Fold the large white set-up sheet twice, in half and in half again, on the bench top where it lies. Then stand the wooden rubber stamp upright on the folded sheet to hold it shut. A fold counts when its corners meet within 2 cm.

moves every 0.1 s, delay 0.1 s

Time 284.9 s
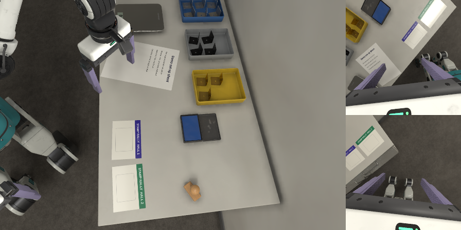C566 R421656245500600500438500422128e352602217 L472651345500600500438500422128e417596395

hold
L501502503500502500500
L502505507500504500500
L504510515500509500500
L506515523500514500500
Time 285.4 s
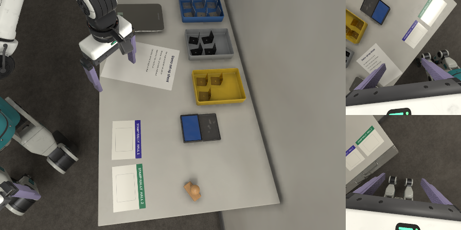C566 R421656245500600500438500422128e352602217 L472653347500600500434500425128e417597396

L507519529500517500500
L507521531500518500497
L508521531500519500500
L508521532501519500500e500524517
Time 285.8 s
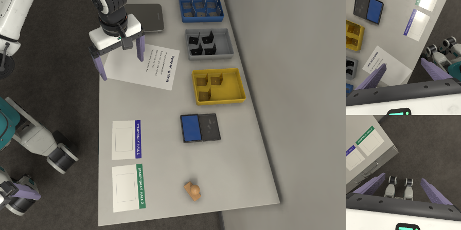C566 R421656245500600500438500422128e352602217 L477662361500600499415500447125e419611407

L508521532501519500500e498523515
L508520532501519500500e498523514
L508520532501519500500e498521512
L508520532501519500497e495516510
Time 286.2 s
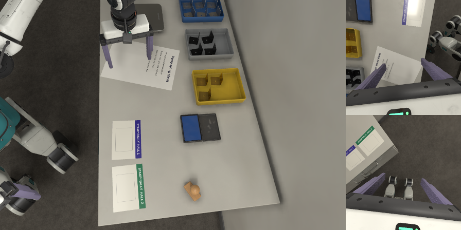C566 R421656245500600500438500422128e352602217 L481671374500600500403500474125e419621413

L508521531500518499500e493512509
L508522529500517500500
L507523527501515500500
L506525524501513500500
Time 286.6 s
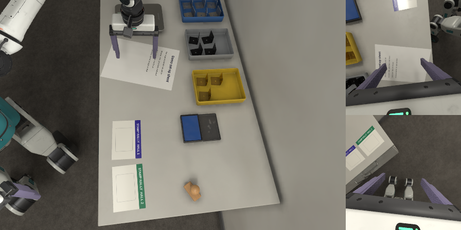C566 R421656245500600500438500422128e352602217 L485681387499600499400499500122e417626417

L505525521501512499500
L505525519501510499500
L504521515500508499500
L503514510500505500500
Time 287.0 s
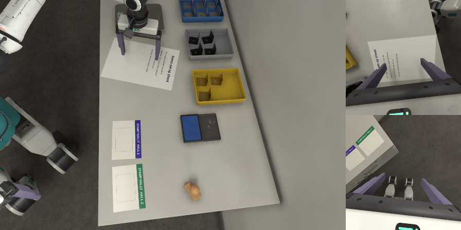C566 R421656245500600500438500422128e352602217 L487691395500600500401500514122e416628418

L501507506501503500500
hold
hold
hold
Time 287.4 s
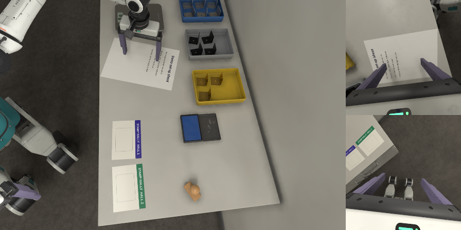C566 R421656245500600500438500422128e352602217 L487694397500600500402500518122e415628418

hold
L500507500
L499516500
L499523499499499500500
L499524499
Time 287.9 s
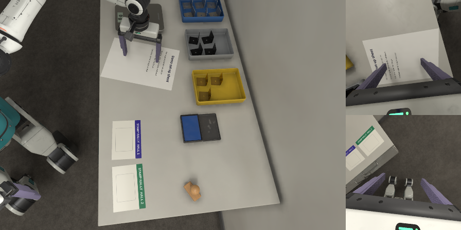C566 R421656245500600500438500422128e352602217 L487698397500600500402500518122e415629418

L499519499
L499513500
L500509500
L500507500
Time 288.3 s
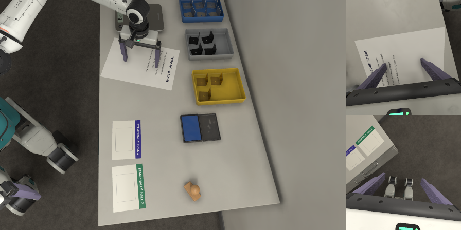C566 R421656245500600500438500422128e352602217 L486706396500600499401500517122e415630419

hold
hold
L500504500500500500490
L501503500501500500490
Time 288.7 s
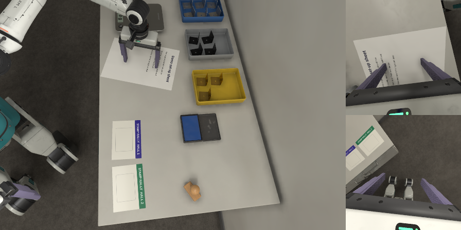C566 R421656245500600500438500422128e352602217 L487706396500600500401500517122e415630419

L500503500500500500490
hold
hold
L500503500500500500490
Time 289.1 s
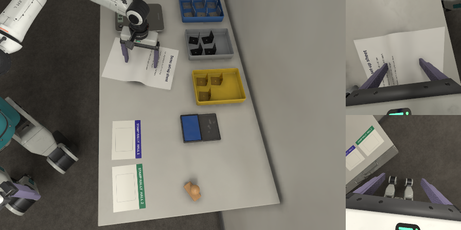C566 R421656245500600500438500422128e352602217 L487706396500600500401500517112e415630419

L500503500500500500490
L500503500500500500490
L500503500500500500490
L500503500500500500490
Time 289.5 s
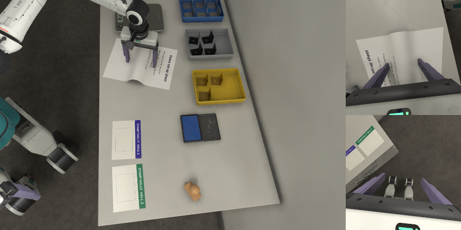C566 R421656245500600500438500422128e352602217 L487706396500600500401500517102e415630419

L500503500500500500490
L500503500499500500490
L500503499499500500490
L501503500500500500490
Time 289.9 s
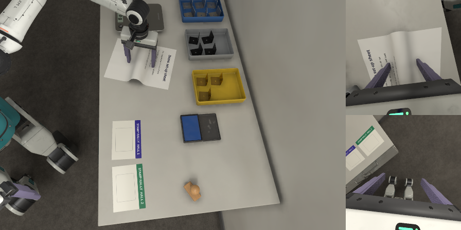C566 R421656245500600500438500422128e352602217 L487706396500600500401500517092e415630419

L501503500500500500490
L500503500500500500490
L500503500500500500490
L500503500500500500490
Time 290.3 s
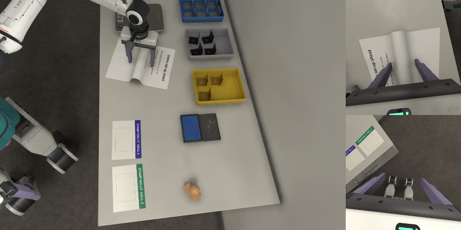C566 R421656245500600500438500422128e352602217 L487706396500600500401500517073e416630419

L500503499500500500497
hold
hold
hold
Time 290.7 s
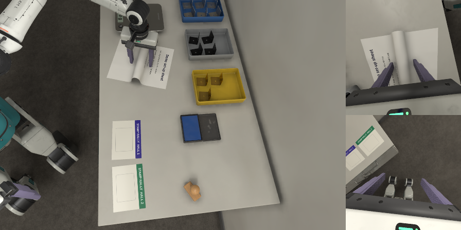C566 R421656245500600500438500422128e352602217 L487706396500600500401500517070e416630419

L500503500
L500503500499501500493
L500502500
L500500500500500500492
L500499500
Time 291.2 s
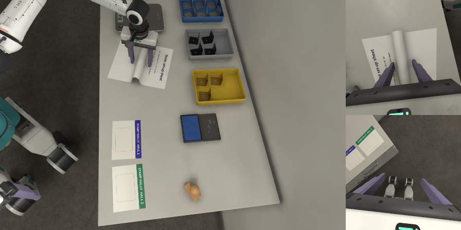C566 R421656245500600500438500422128e352602217 L487706396500600500402500517063e415630419

L500497500500500500491
L500496500
L500496500500500500492
L500497500
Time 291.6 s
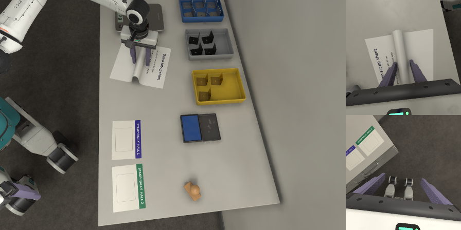C566 R421656245500600500438500422128e352602217 L487705396500600500401500517038e415629419

L500498500500500500492
L500498500
L500497500500500500492
hold
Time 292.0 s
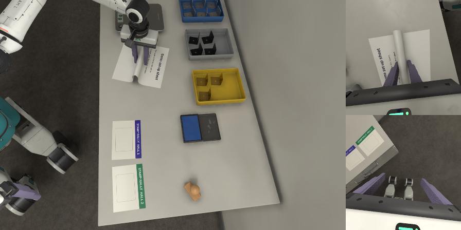C566 R421656245500600500438500422128e352602217 L487704396500600500401500517030e415629419

L500498500500500500492
L500498500
L500498500500500500493
L500499500500500500493
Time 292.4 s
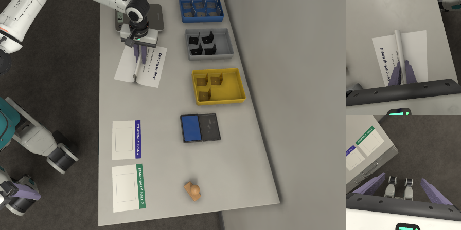C566 R421656245500600500438500422128e352602217 L487703396500600500401500517014e415629419

L501499500500500500495
hold
L500500500
hold
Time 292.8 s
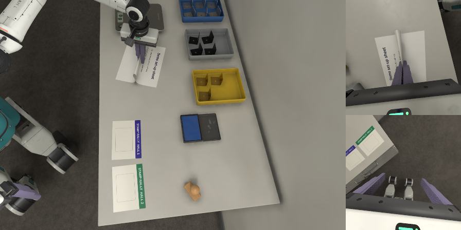C566 R421656245500600500438500422128e352602217 L487702396500600500402500517002e415629419

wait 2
L500493500500500497500
L501485500499500495500
L501474500498500492500
L501467500498500489500
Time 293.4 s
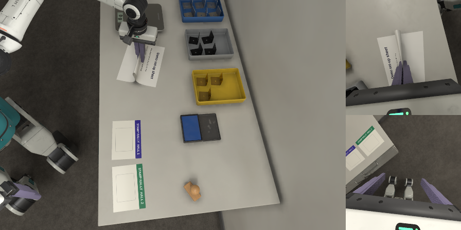C566 R421656245500600500438500422128e352602217 L487699396504600499402504517002e413628419

L502464500498500487500
L505467499498500486500
L511478498498500485500
L516489498498500483500
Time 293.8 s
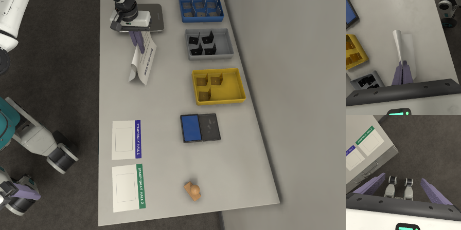C566 R421656245500600500438500422128e352602217 L488685396522597496404523517002e402624422

L520496498498500482500
L521499498497500482500
L522500498497500482500
L521500498498500482500
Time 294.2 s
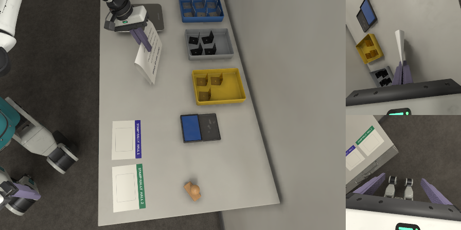C566 R421656245500600500438500422128e352602217 L496682395546588492413547515002e394626424

L520502497498500482500
L518504498498499482500
L512512500498499482500
L503520500498500484500
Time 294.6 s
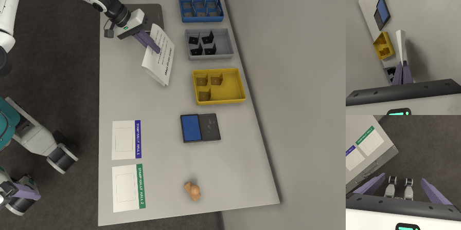C566 R421656245500600500438500422128e352602217 L505683394568572489429569512002e388629426

L495524500498501488500
L490524500499501492500
L488523500
L487521501
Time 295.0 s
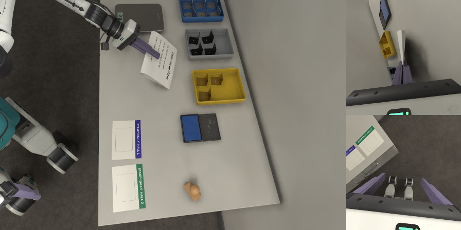C566 R421656245500600500438500422128e352602217 L504692394580558486443582510002e381634428

L489516502
L493510501500500500511
hold
L500498500500500501531
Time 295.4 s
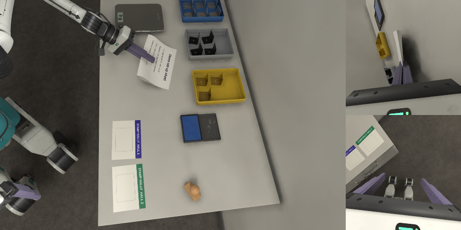C566 R421656245500600500438500422128e352602217 L499699394581557486444582510002e377638428

L498493501
L494492501500500501530
L484494502500500502500
L475496503500500502500e478484493
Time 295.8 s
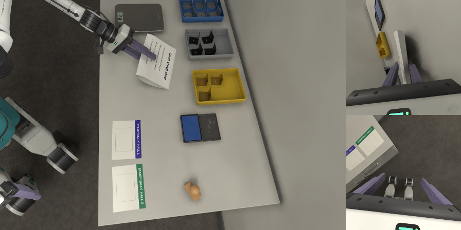C566 R421656245500600500438500422128e352602217 L498697395580558486443581510034e376635428

L472496504500499503500e476483491
L475496503499497504505e480485491
L483497502497493505500e482512499
L489497501495490507506e489524504
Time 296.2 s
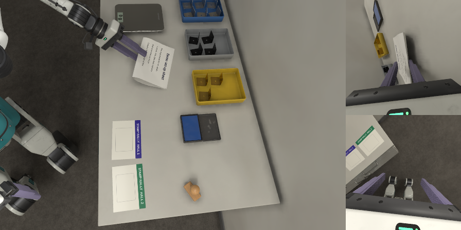C566 R421656245500600500438500422128e352602217 L487695396578562488439579508039e367628425

L494496501494487508500
L497496500494485509506
L498496500494484509500
L498497500494485509506
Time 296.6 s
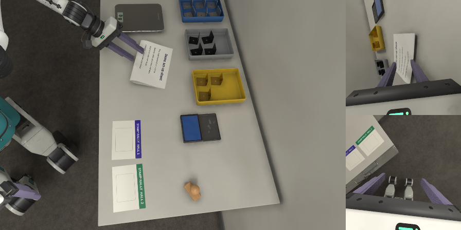C566 R421656245500600500438500422128e352602217 L484694397572570497430571490051e366633426

L498496500493485508500
L498496500493485508506
L498496500494485509500
L498496500494485509506e522496501
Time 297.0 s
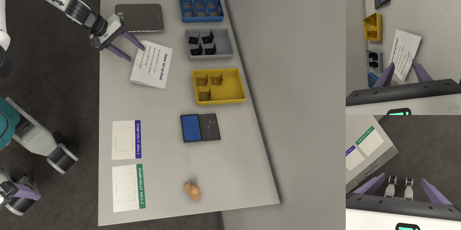C566 R421656245500600500438500422128e352602217 L482692397560580506427558464063e376628426

L498496501494484508500
L498497500493484508507
L499498500493485509500
L501500500494485509509
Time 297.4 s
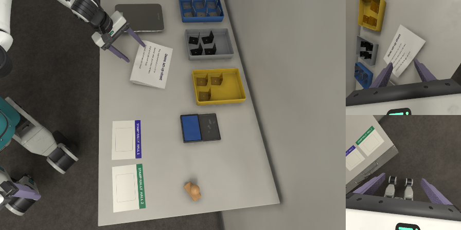C566 R421656245500600500438500422128e352602217 L482690397549587511430546445076e383627426

L502502500494485508500
L502503499494485508508
L501502499494485509500
L501502500494485509509
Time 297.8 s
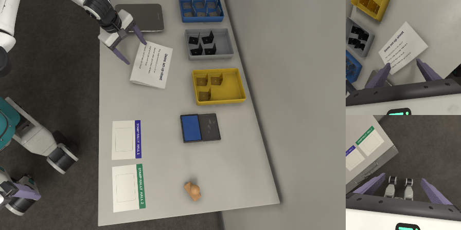C566 R421656245500600500438500422128e352602217 L482691397534593512440531426093e393626425

L502503500493485508500
L502503500493485508508
L502503500494485508500
L502503500494484508508
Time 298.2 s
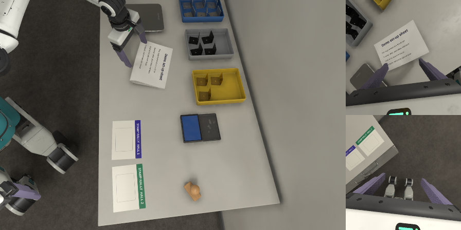C566 R421656245500600500438500422128e352602217 L483692397517598508458514410110e404628423

L501502500494484508500
L501502500494486508504
L501502500495489506500
L501502500497493504500
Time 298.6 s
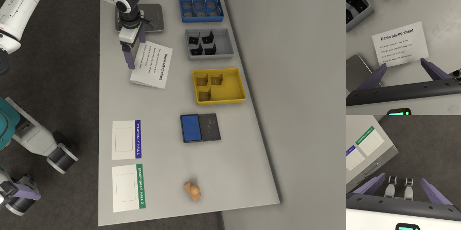C566 R421656245500600500438500422128e352602217 L483693397504600502476503403122e410630421

L500501500499496502500
hold
hold
L500507500500499500500
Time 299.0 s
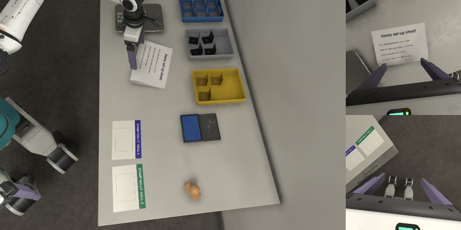C566 R421656245500600500438500422128e352602217 L483693397500600500483500401122e412631420

L499514500500498500500
L499519500500498500500
L499520500500498500500
L499518500
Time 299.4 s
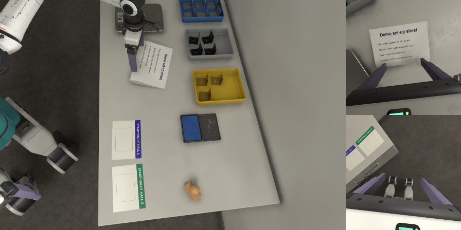C566 R421656245500600500438500422128e352602217 L483698397500600500485500401122e412631421

L500514500
L500511500
L500509500
L500507500
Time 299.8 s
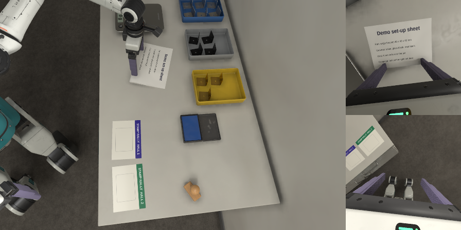C566 R421656245500600500438500422128e352602217 L483705397500600500486500401122e412631421

L500504500
L500505500
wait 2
L500505500500500501490
L500505500500500501490
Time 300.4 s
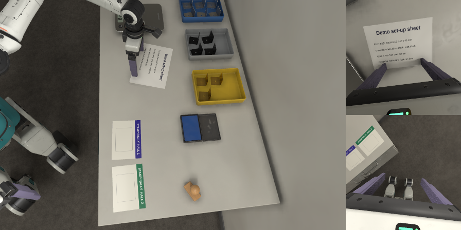C566 R421656245500600500438500422128e352602217 L483706397500600500486500401122e412631421

L500505500500500500490
hold
L500505500500500501490
L500505500500500501490
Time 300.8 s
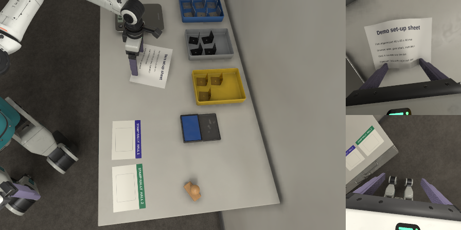C566 R421656245500600500438500422128e352602217 L483706397500600500487500401112e412631421

L500505500500500501490
L499505500500500500490
L500505500500500500490
L500505500499500500490
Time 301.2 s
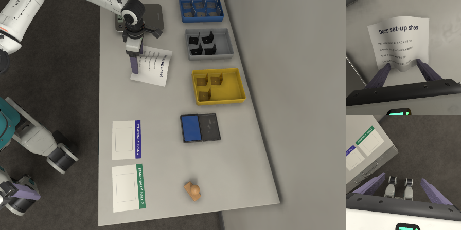C566 R421656245500600500438500422128e352602217 L483706397500600500487500401093e412631421

L499505500500500501490
L499505500500501501490
L499505500499501501490
L500505500500500500497
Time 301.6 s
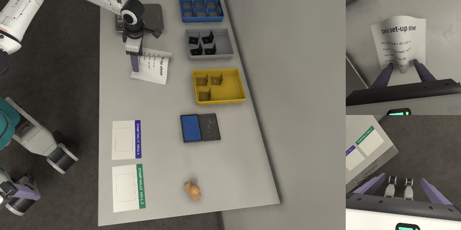C566 R421656245500600500438500422128e352602217 L483706397500600500486500401073e412631421

hold
L500504499499500501492
L500502500
L500500500500500501492
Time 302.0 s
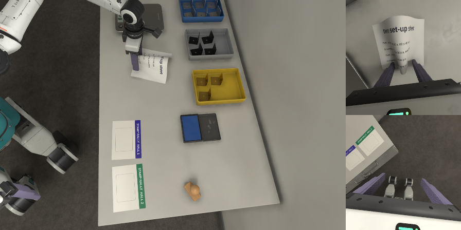C566 R421656245500600500438500422128e352602217 L483706397500600500487500401062e412631421

L500497500
L500495499500500500492
L500494500
L500494500500500500492
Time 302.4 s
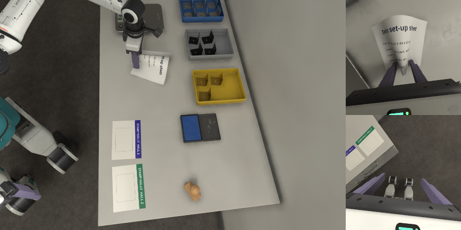C566 R421656245500600500438500422128e352602217 L483705397500600500487500401046e412631421

L500494500
L500495500500500500492
L500496500
L500496500500500500492
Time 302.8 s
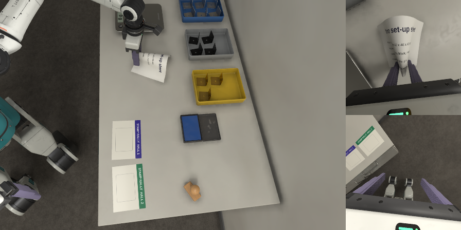C566 R421656245500600500438500422128e352602217 L483702397500600500487500401031e412631421

L500496500
L500497500500500500492
L500497500
L500497500500500500493
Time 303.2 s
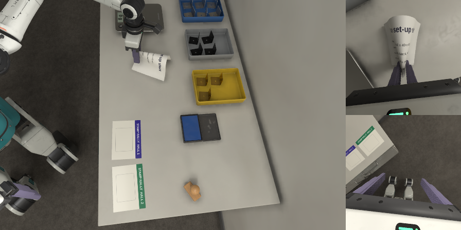C566 R421656245500600500438500422128e352602217 L483701397500600500487500401015e412631421

L500498500500500500493
L500498500500500500495
hold
L500499500
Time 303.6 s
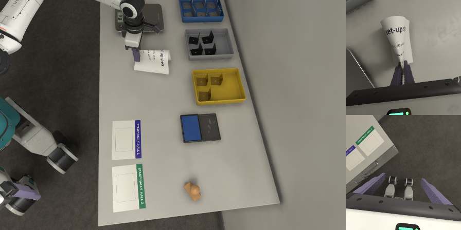C566 R421656245500600500438500422128e352602217 L483700397500600500487500401006e412630421

hold
hold
L500500500
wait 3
L500496501503500500500
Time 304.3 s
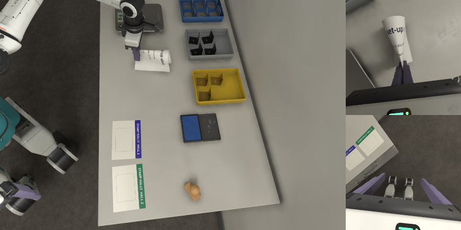C566 R421656245500600500438500422128e352602217 L483699397500600500487500401002e412630421

L500491501507500499500
L500484501512500499500
L500479503516500499500
L500480505518500499500e512501495
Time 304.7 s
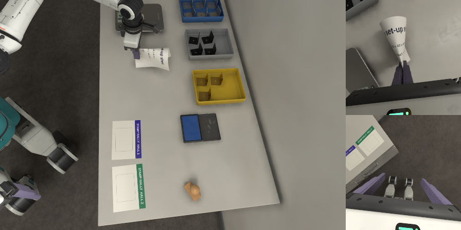C566 R421656245500600500438500422128e352602217 L483694397502599514487514402002e414629419

L501483507519500498500
L501488509519500498500e510493493
L501492511518500499500e508482490
L501493512518500499500e507476487
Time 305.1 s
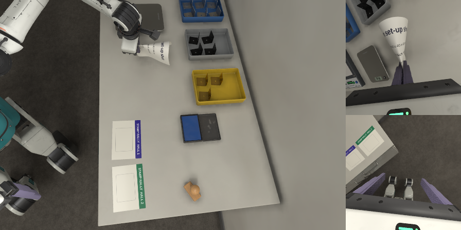C566 R421656245500600500438500422128e352602217 L483687401506591541488541410002e418626416

L501494512518500498500e507473484
L501494511518500498500e508471481
L502494511518501498500e511476480
L501496511519500498500e513478477
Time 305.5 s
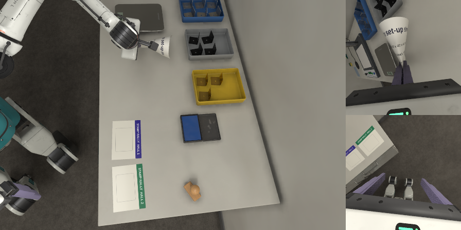C566 R421656245500600500438500422128e352602217 L484684406508576564490565424002e422615408

L501498511519500498500e515484477
L501499510518500498500e517493481
L501501510517500498500e519495479
L501504508516500499500e521494474
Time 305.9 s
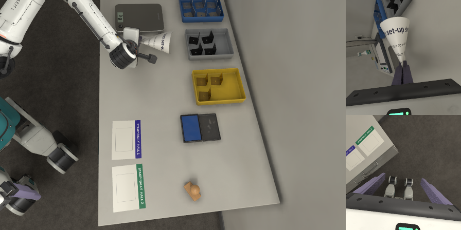C566 R421656245500600500438500422128e352602218 L485684410511558581492582443002e427611400

L500507505514501499500e521500478
L500514499e516508489
L499522493499500500500
L498525488493499501500
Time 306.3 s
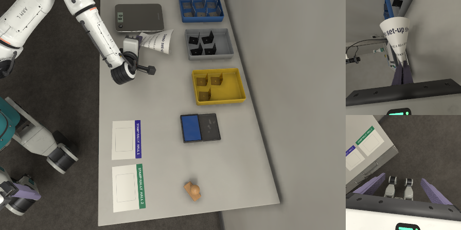C566 R421656245500600500438500422128e352602217 L485687412513541590494591459002e435611391

L499524486491500501500
L499521484489500501500
L499518484489500501500
L499513487491500501500
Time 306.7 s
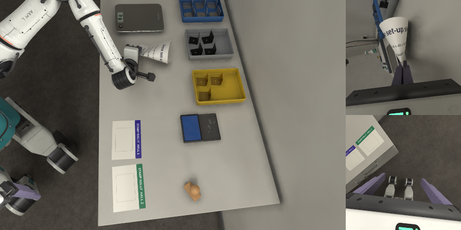C566 R421656245500600500438500422128e352602217 L484698405511554584493584447002e437617394

L499508492494500501511
L499503498497500500500
L500497503499500500540
L500492506
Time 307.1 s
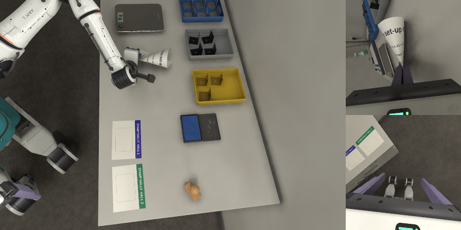C566 R421656245500600500438500422128e352602217 L484701402511560579492580441004e436617396

L501488508500500500540
L501487510500500500537
L501487511500500500540
L501488510500500500530
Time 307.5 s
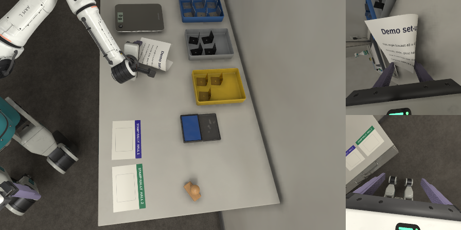C566 R421656245500600500438500422128e352602217 L484697406511560579492580440074e433615398

L501491509499500500532
L501492508498500500500
L501497505495500500505
L501500504491500501500
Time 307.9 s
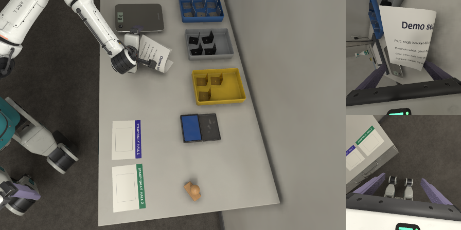C566 R421656245500600500438500422128e352603217 L484691410511563577491578438128e427611401

L500505501486500501500
L500508498483500501500
L500508497482500502500
L500505496483500502500
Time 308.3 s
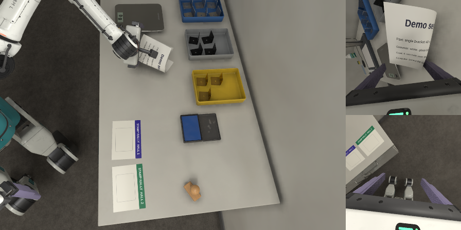C566 R421656245500600500438500422128e352602217 L485694410509578562489563423128e420612407

L500499495485500501500
L499486492489500501500
L499473488494500501494
L498470485496502501500e492490497
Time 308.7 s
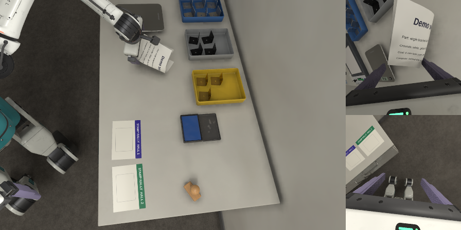C566 R421656245500600500438500422128e352602217 L484692408506588546488547412128e416612410

L497473485496506501479
L496482485494510502500
L496489484493514502463
L496494484492516503500
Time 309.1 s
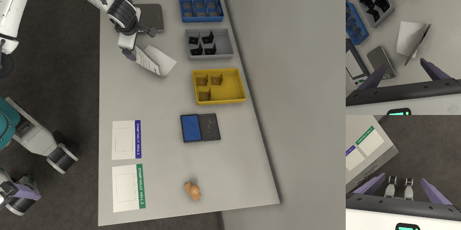C566 R421656245500600500438500422128e352603218 L483681401508592539479540411109e412609410

L495494484492516503484
L495495484492516503500
L496495483492516503486
L500496479492513503500
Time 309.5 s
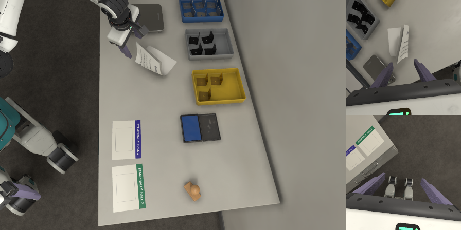C566 R421656245500600500438500422128e352603218 L481678394512596525456528415075e407611414

L506498475492509504488
L513502469492505505500
L517505466492502505495
L515505472494500504500e526506491
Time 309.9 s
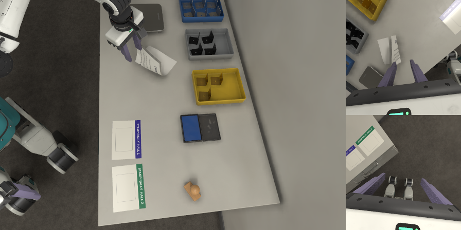C566 R421656245500600500438500422128e352603218 L482677383508599512442515420048e412615414

L510503481496500502500
L505501491
L502501497499500500500
L500500500
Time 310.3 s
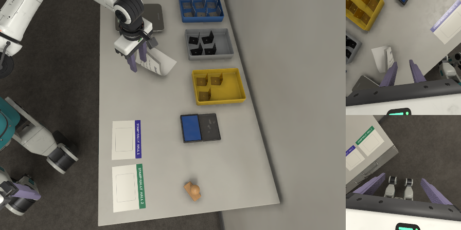C566 R421656245500600500438500422128e352602217 L487679374504600506441507419043e421617410

hold
L501500500500499500500
L509503497500497500500
L517507495500495500500
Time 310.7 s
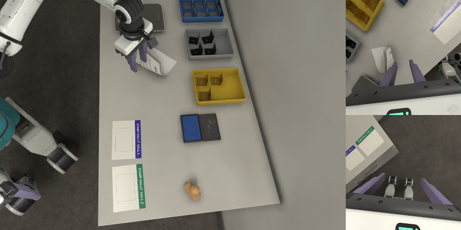C566 R421656245500600500438500422128e352602217 L487679374504600506442507419043e421617410

L520509502500495500500
L520509513500496500500
L518508520500498499500
L516508524
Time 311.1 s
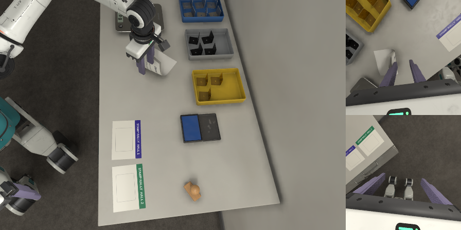C566 R421656245500600500438500422128e352602217 L496682376503600506448507415043e427620407

L514510525
L514512524
L513515522
L511518521
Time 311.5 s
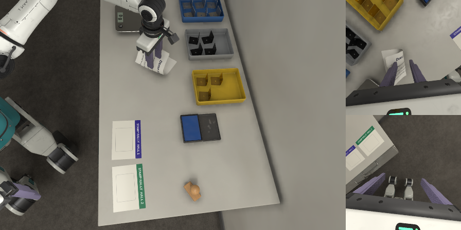C566 R421656245500600500438500422128e352602217 L502687387503600506448507415043e429624407

L509520517
L508521514e504509500
L506521511e503508500
L505520508e504508500
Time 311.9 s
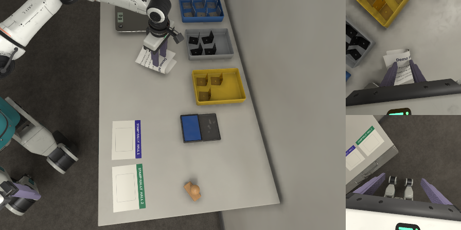C566 R421656245500600500438500422128e352602217 L506695393503600506448507415043e431628407

L504517505
L503515503
L501512502
L500509501
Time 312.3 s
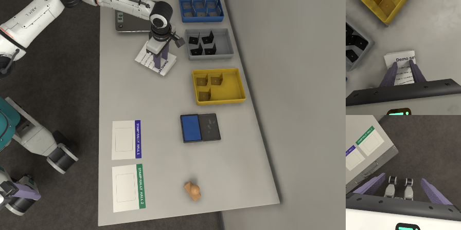C566 R421656245500600500438500422128e352602217 L508703395503600506448507415043e432631408

L500507501
L500506501
hold
hold
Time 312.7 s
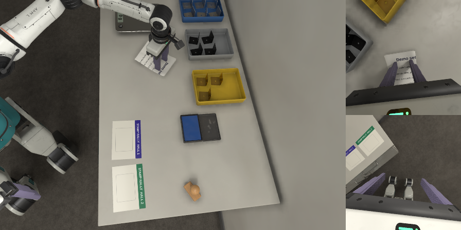C566 R421656245500600500438500422128e352602217 L508705396504600506448507415043e432633408

hold
L500503500
L500499500
L500492499
L499480497
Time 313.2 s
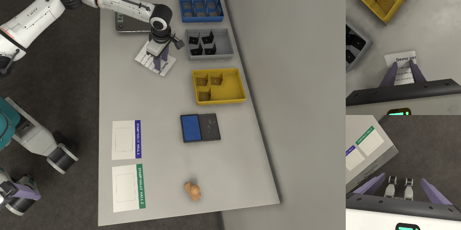C566 R421656245500600500438500422128e352603217 L508705396503600506448507415043e432633408

L498470495
L497466495
L498466494
L500470487498500498500e497484496
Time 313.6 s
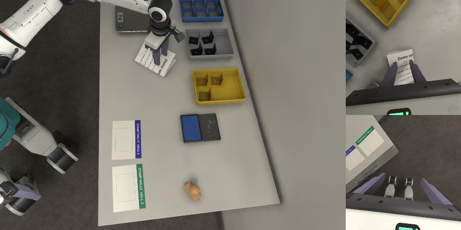C566 R421656245500600500438500422128e352603217 L507692394504600506448507415043e431628407

L502477478497500496503
L505486467496500494500
L508492458495500492504
L509495453494500491500
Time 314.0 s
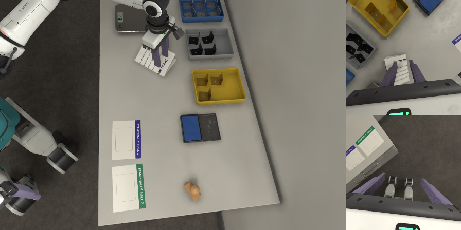C566 R421656245500600500438500422128e352602217 L508684382511599501448507415047e430623406

L509496452493500490500
L509496452493500490500
L510496452493500490504
L510496451493500490500
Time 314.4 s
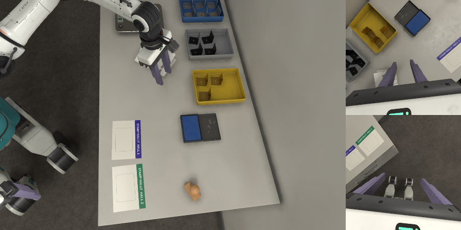C566 R421656245500600500438500422128e352602217 L511682361525597492450506414052e430623406

L509496451493500490500e503492493
L509496452493500490500
L510496452493500490504
L510496452493500490500
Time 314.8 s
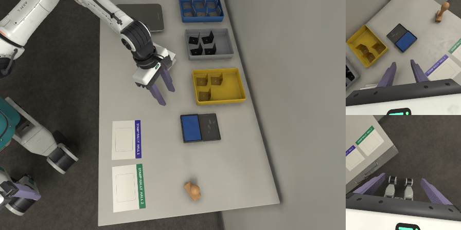C566 R421656245500600500438500422128e352602217 L514680337540590482451504413055e432618401

L510496451493500489500
L510496452494500489500
L510496452494501489503
L510495452493501490500
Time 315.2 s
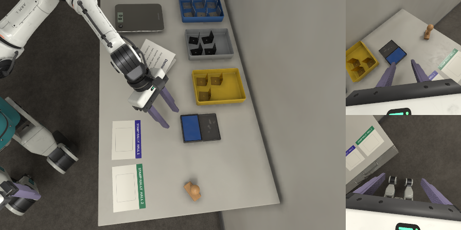C566 R421656245500600500438500422128e352602218 L517678319551582475451504413058e435614395

L510495452493500490500
L511496452493500489500
L510496452493500489504
L509496451493501490500e514498469
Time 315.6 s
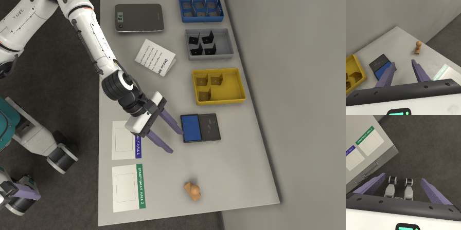C566 R421656245500600500438500422128e352602218 L520677298563571467452502412063e438607382

L510496452494501490500e518508473
L511499456494500490500e520517477
L512503462495500491500e519519479
L512512474496500494500
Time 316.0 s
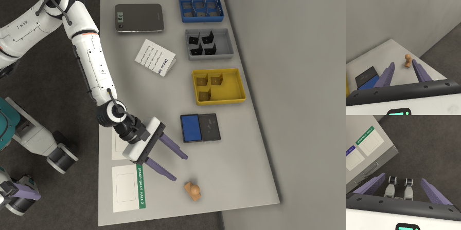C566 R421656245500600500438500422128e352602217 L524676276572557460451500413062e447611367

L512518485
L509517492
L507511497
L503505500
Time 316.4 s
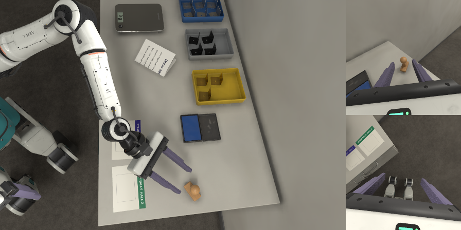C566 R421656245500600500438500422128e352602217 L527683271573555459452500413062e450615362

hold
L500500500
hold
L502501500
L506504496
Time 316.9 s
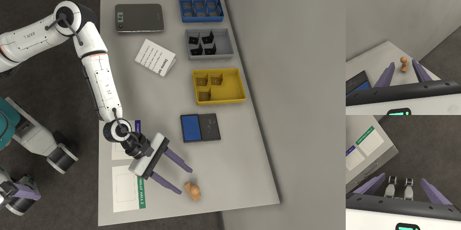C566 R421656245500600500438500422128e352602217 L528683271573555459451500413062e451616361

L510509492
L516513489
L520516487
L521516487
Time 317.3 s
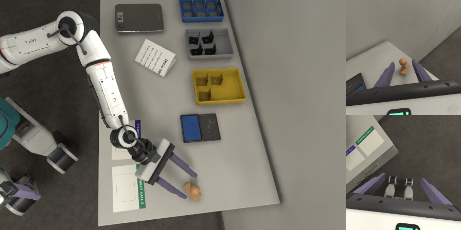C566 R421656245500600500438500422128e352602217 L533688267573555459452500413062e452618356

L520515489
L516511493
L511508495
L506504497
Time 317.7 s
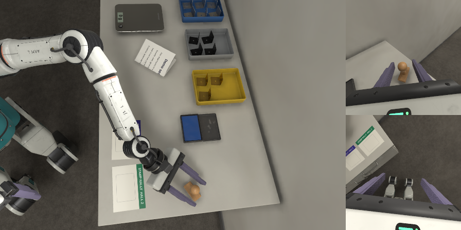C566 R421656245500600500438500422128e352602217 L541694262573555459451500413062e454624347

hold
hold
hold
L500500500500500499460
L500500500500500499460
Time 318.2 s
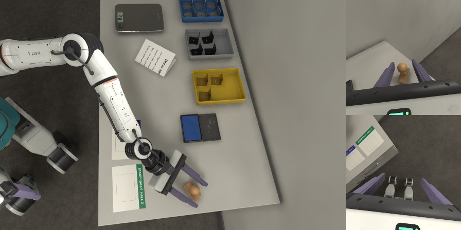C566 R421656245500600500438500422128e352602217 L542694262573555459451500413062e455625346

L500500500500500500460
L500500500500500500460
L500500500500500500465
hold
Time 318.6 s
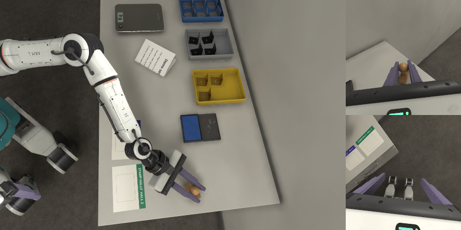C566 R421656245500600500438500422128e352602217 L542694262573554459451500413030e455625346

hold
hold
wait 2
L499493502
L499485504
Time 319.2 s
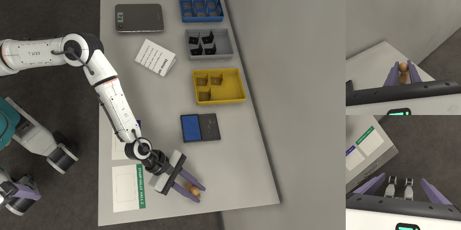C566 R421656245500600500438500422128e352602217 L541694262573554459451500413030e455625346

L498475507
L497469510e495488518
L494471517500499500500e495490525
L491480526500497501500e493490529
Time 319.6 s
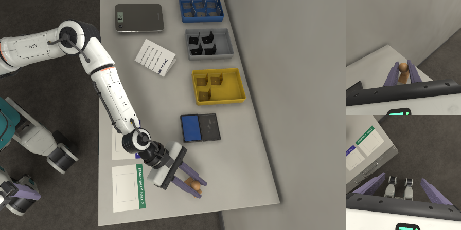C566 R421656245500600500438500422128e352602217 L541683266574554460452500412030e453620351

L489489534500496500500
L487496541500496500500
L487498544500495500500
L486499544500495500500
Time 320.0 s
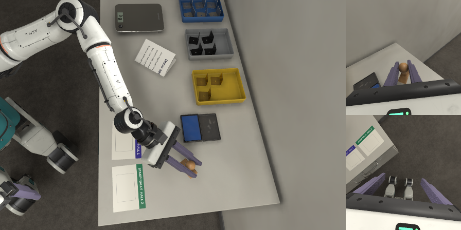C566 R421656245500600500438500422128e352602217 L536679282576554463457500410030e450618366

L486499543500495501500
L487499544500495501500
L487499545501495500500
L486498545501495500500
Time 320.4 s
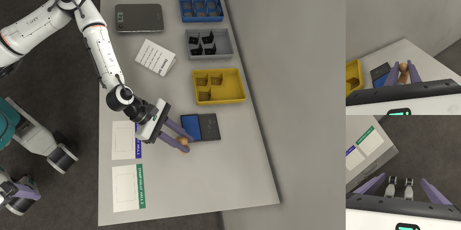C566 R421656245500600500438500422128e352602217 L531678301578554469463499407030e445620384

L486498544500494500500
L487499545500494500500
L487499545500494500500
L486499544500495500500
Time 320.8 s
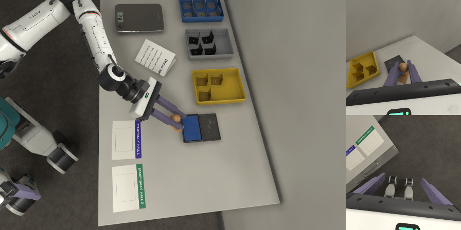C566 R421656245500600500438500422128e352602217 L525677320580554475470500405030e438632402

L486499543501495500500e481586518
L487500543501495501500
L487500546501494501500
L486499546501494500500
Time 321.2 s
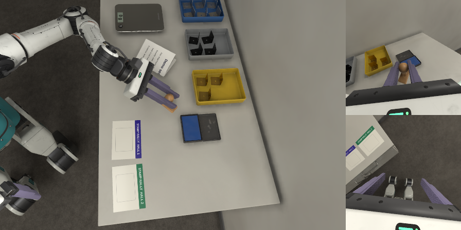C566 R421656245500600500438500422128e352602217 L520676338581555479476499403030e430666411

L486500546501494500500
L487500546501494500500
L487498546500494500500
L486498546500494500500
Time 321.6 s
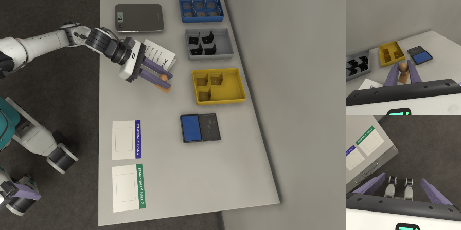C566 R421656245500600500438500422128e352602217 L515675358583554486483500401030e420684410

L486499545501494501500
L486499545501494501500e481512501
L486499546500494500500e482510501
L486498546500494500500
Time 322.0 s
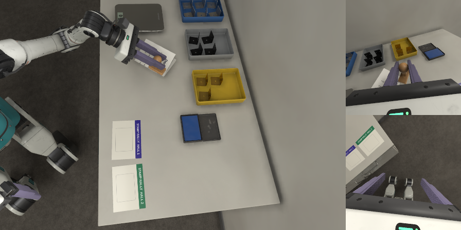C566 R421656245500600500438500422128e352602217 L509675377583554492491500400030e411692410

L487498544501494500500
L487499543501495500500
L488503540500495500500
L491508535500496500500
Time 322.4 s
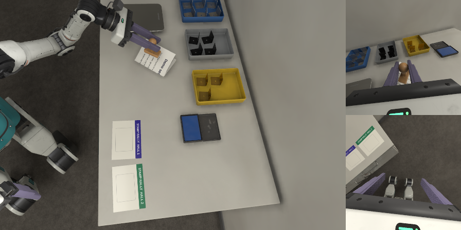C566 R421656245500600500438500422128e352603217 L504674396584554498498500400030e405697410

L497516524
L502523515
L504526510500499500500
L504525508
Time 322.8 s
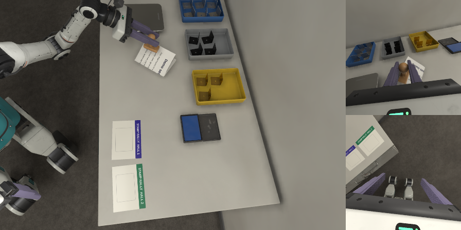C566 R421656245500600500438500422128e352603217 L504683407584554501501500400030e397703407

L503521506
L502517504
L501514502
L501512501
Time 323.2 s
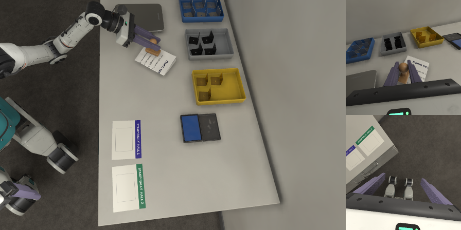C566 R421656245500600500438500422128e352603217 L505692408584554501501500400030e394707404

L501508501
L500505500
hold
hold
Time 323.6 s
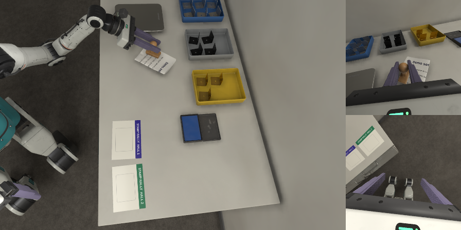C566 R421656245500600500438500422128e352603217 L505694409584554501501500400030e393707404

hold
L500500500500500500534
hold
hold
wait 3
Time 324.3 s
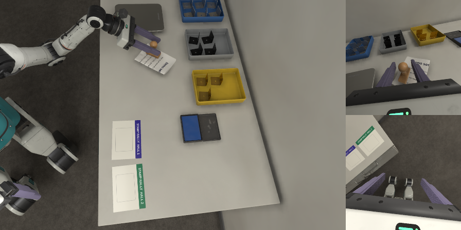C566 R421656245500600500438500422128e352603218 L505694409584554501501500400064e393708404

hold
hold
L498499500
L493496500
L486491499
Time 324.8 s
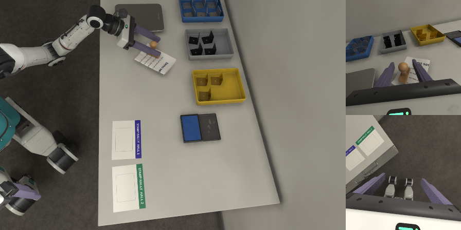C566 R421656245500600500438500422128e352603218 L504694409584554501501500400064e392708404

L480487499
L476482499
L473478499
L472473498e495491509
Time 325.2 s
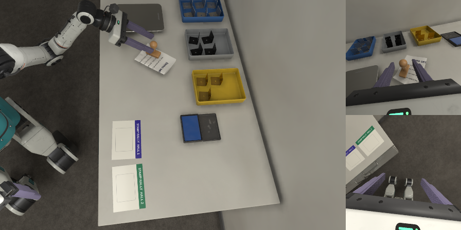C566 R421656245500600500438500422128e352603218 L495687409584554501502500400064e389707405

L472469498
L475472498
L482479499
L490487500
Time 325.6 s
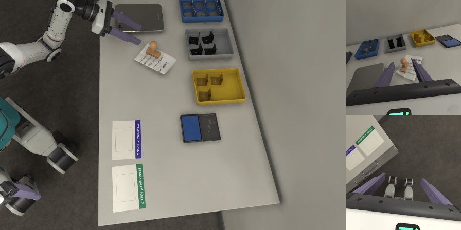C566 R421656245500600500438500422128e352603217 L484675408584554501502500400064e389703409

L496494500
hold
hold
hold
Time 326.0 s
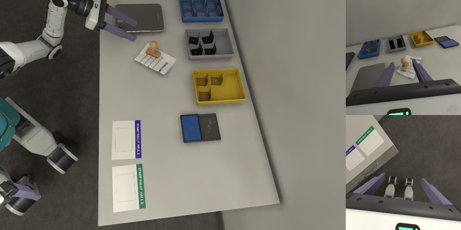C566 R421656245500600500438500422128e352603217 L482673408584554501501500400064e390702409

hold
hold
hold
hold
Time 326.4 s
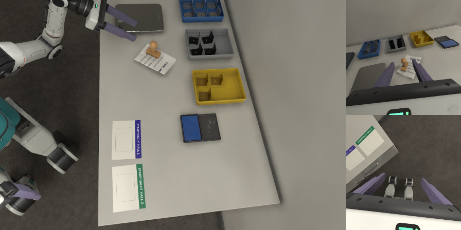C566 R421656245500600500438500422128e352603217 L482673408584554501502500400064e390702409

hold
hold
hold
hold
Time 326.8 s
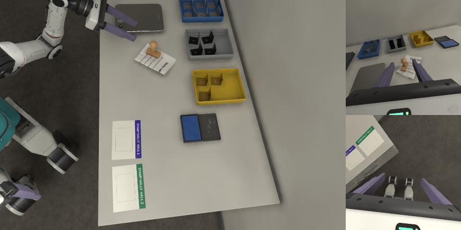C566 R421656245500600500438500422128e352602217 L482673408584554501502500400064e390702409

done
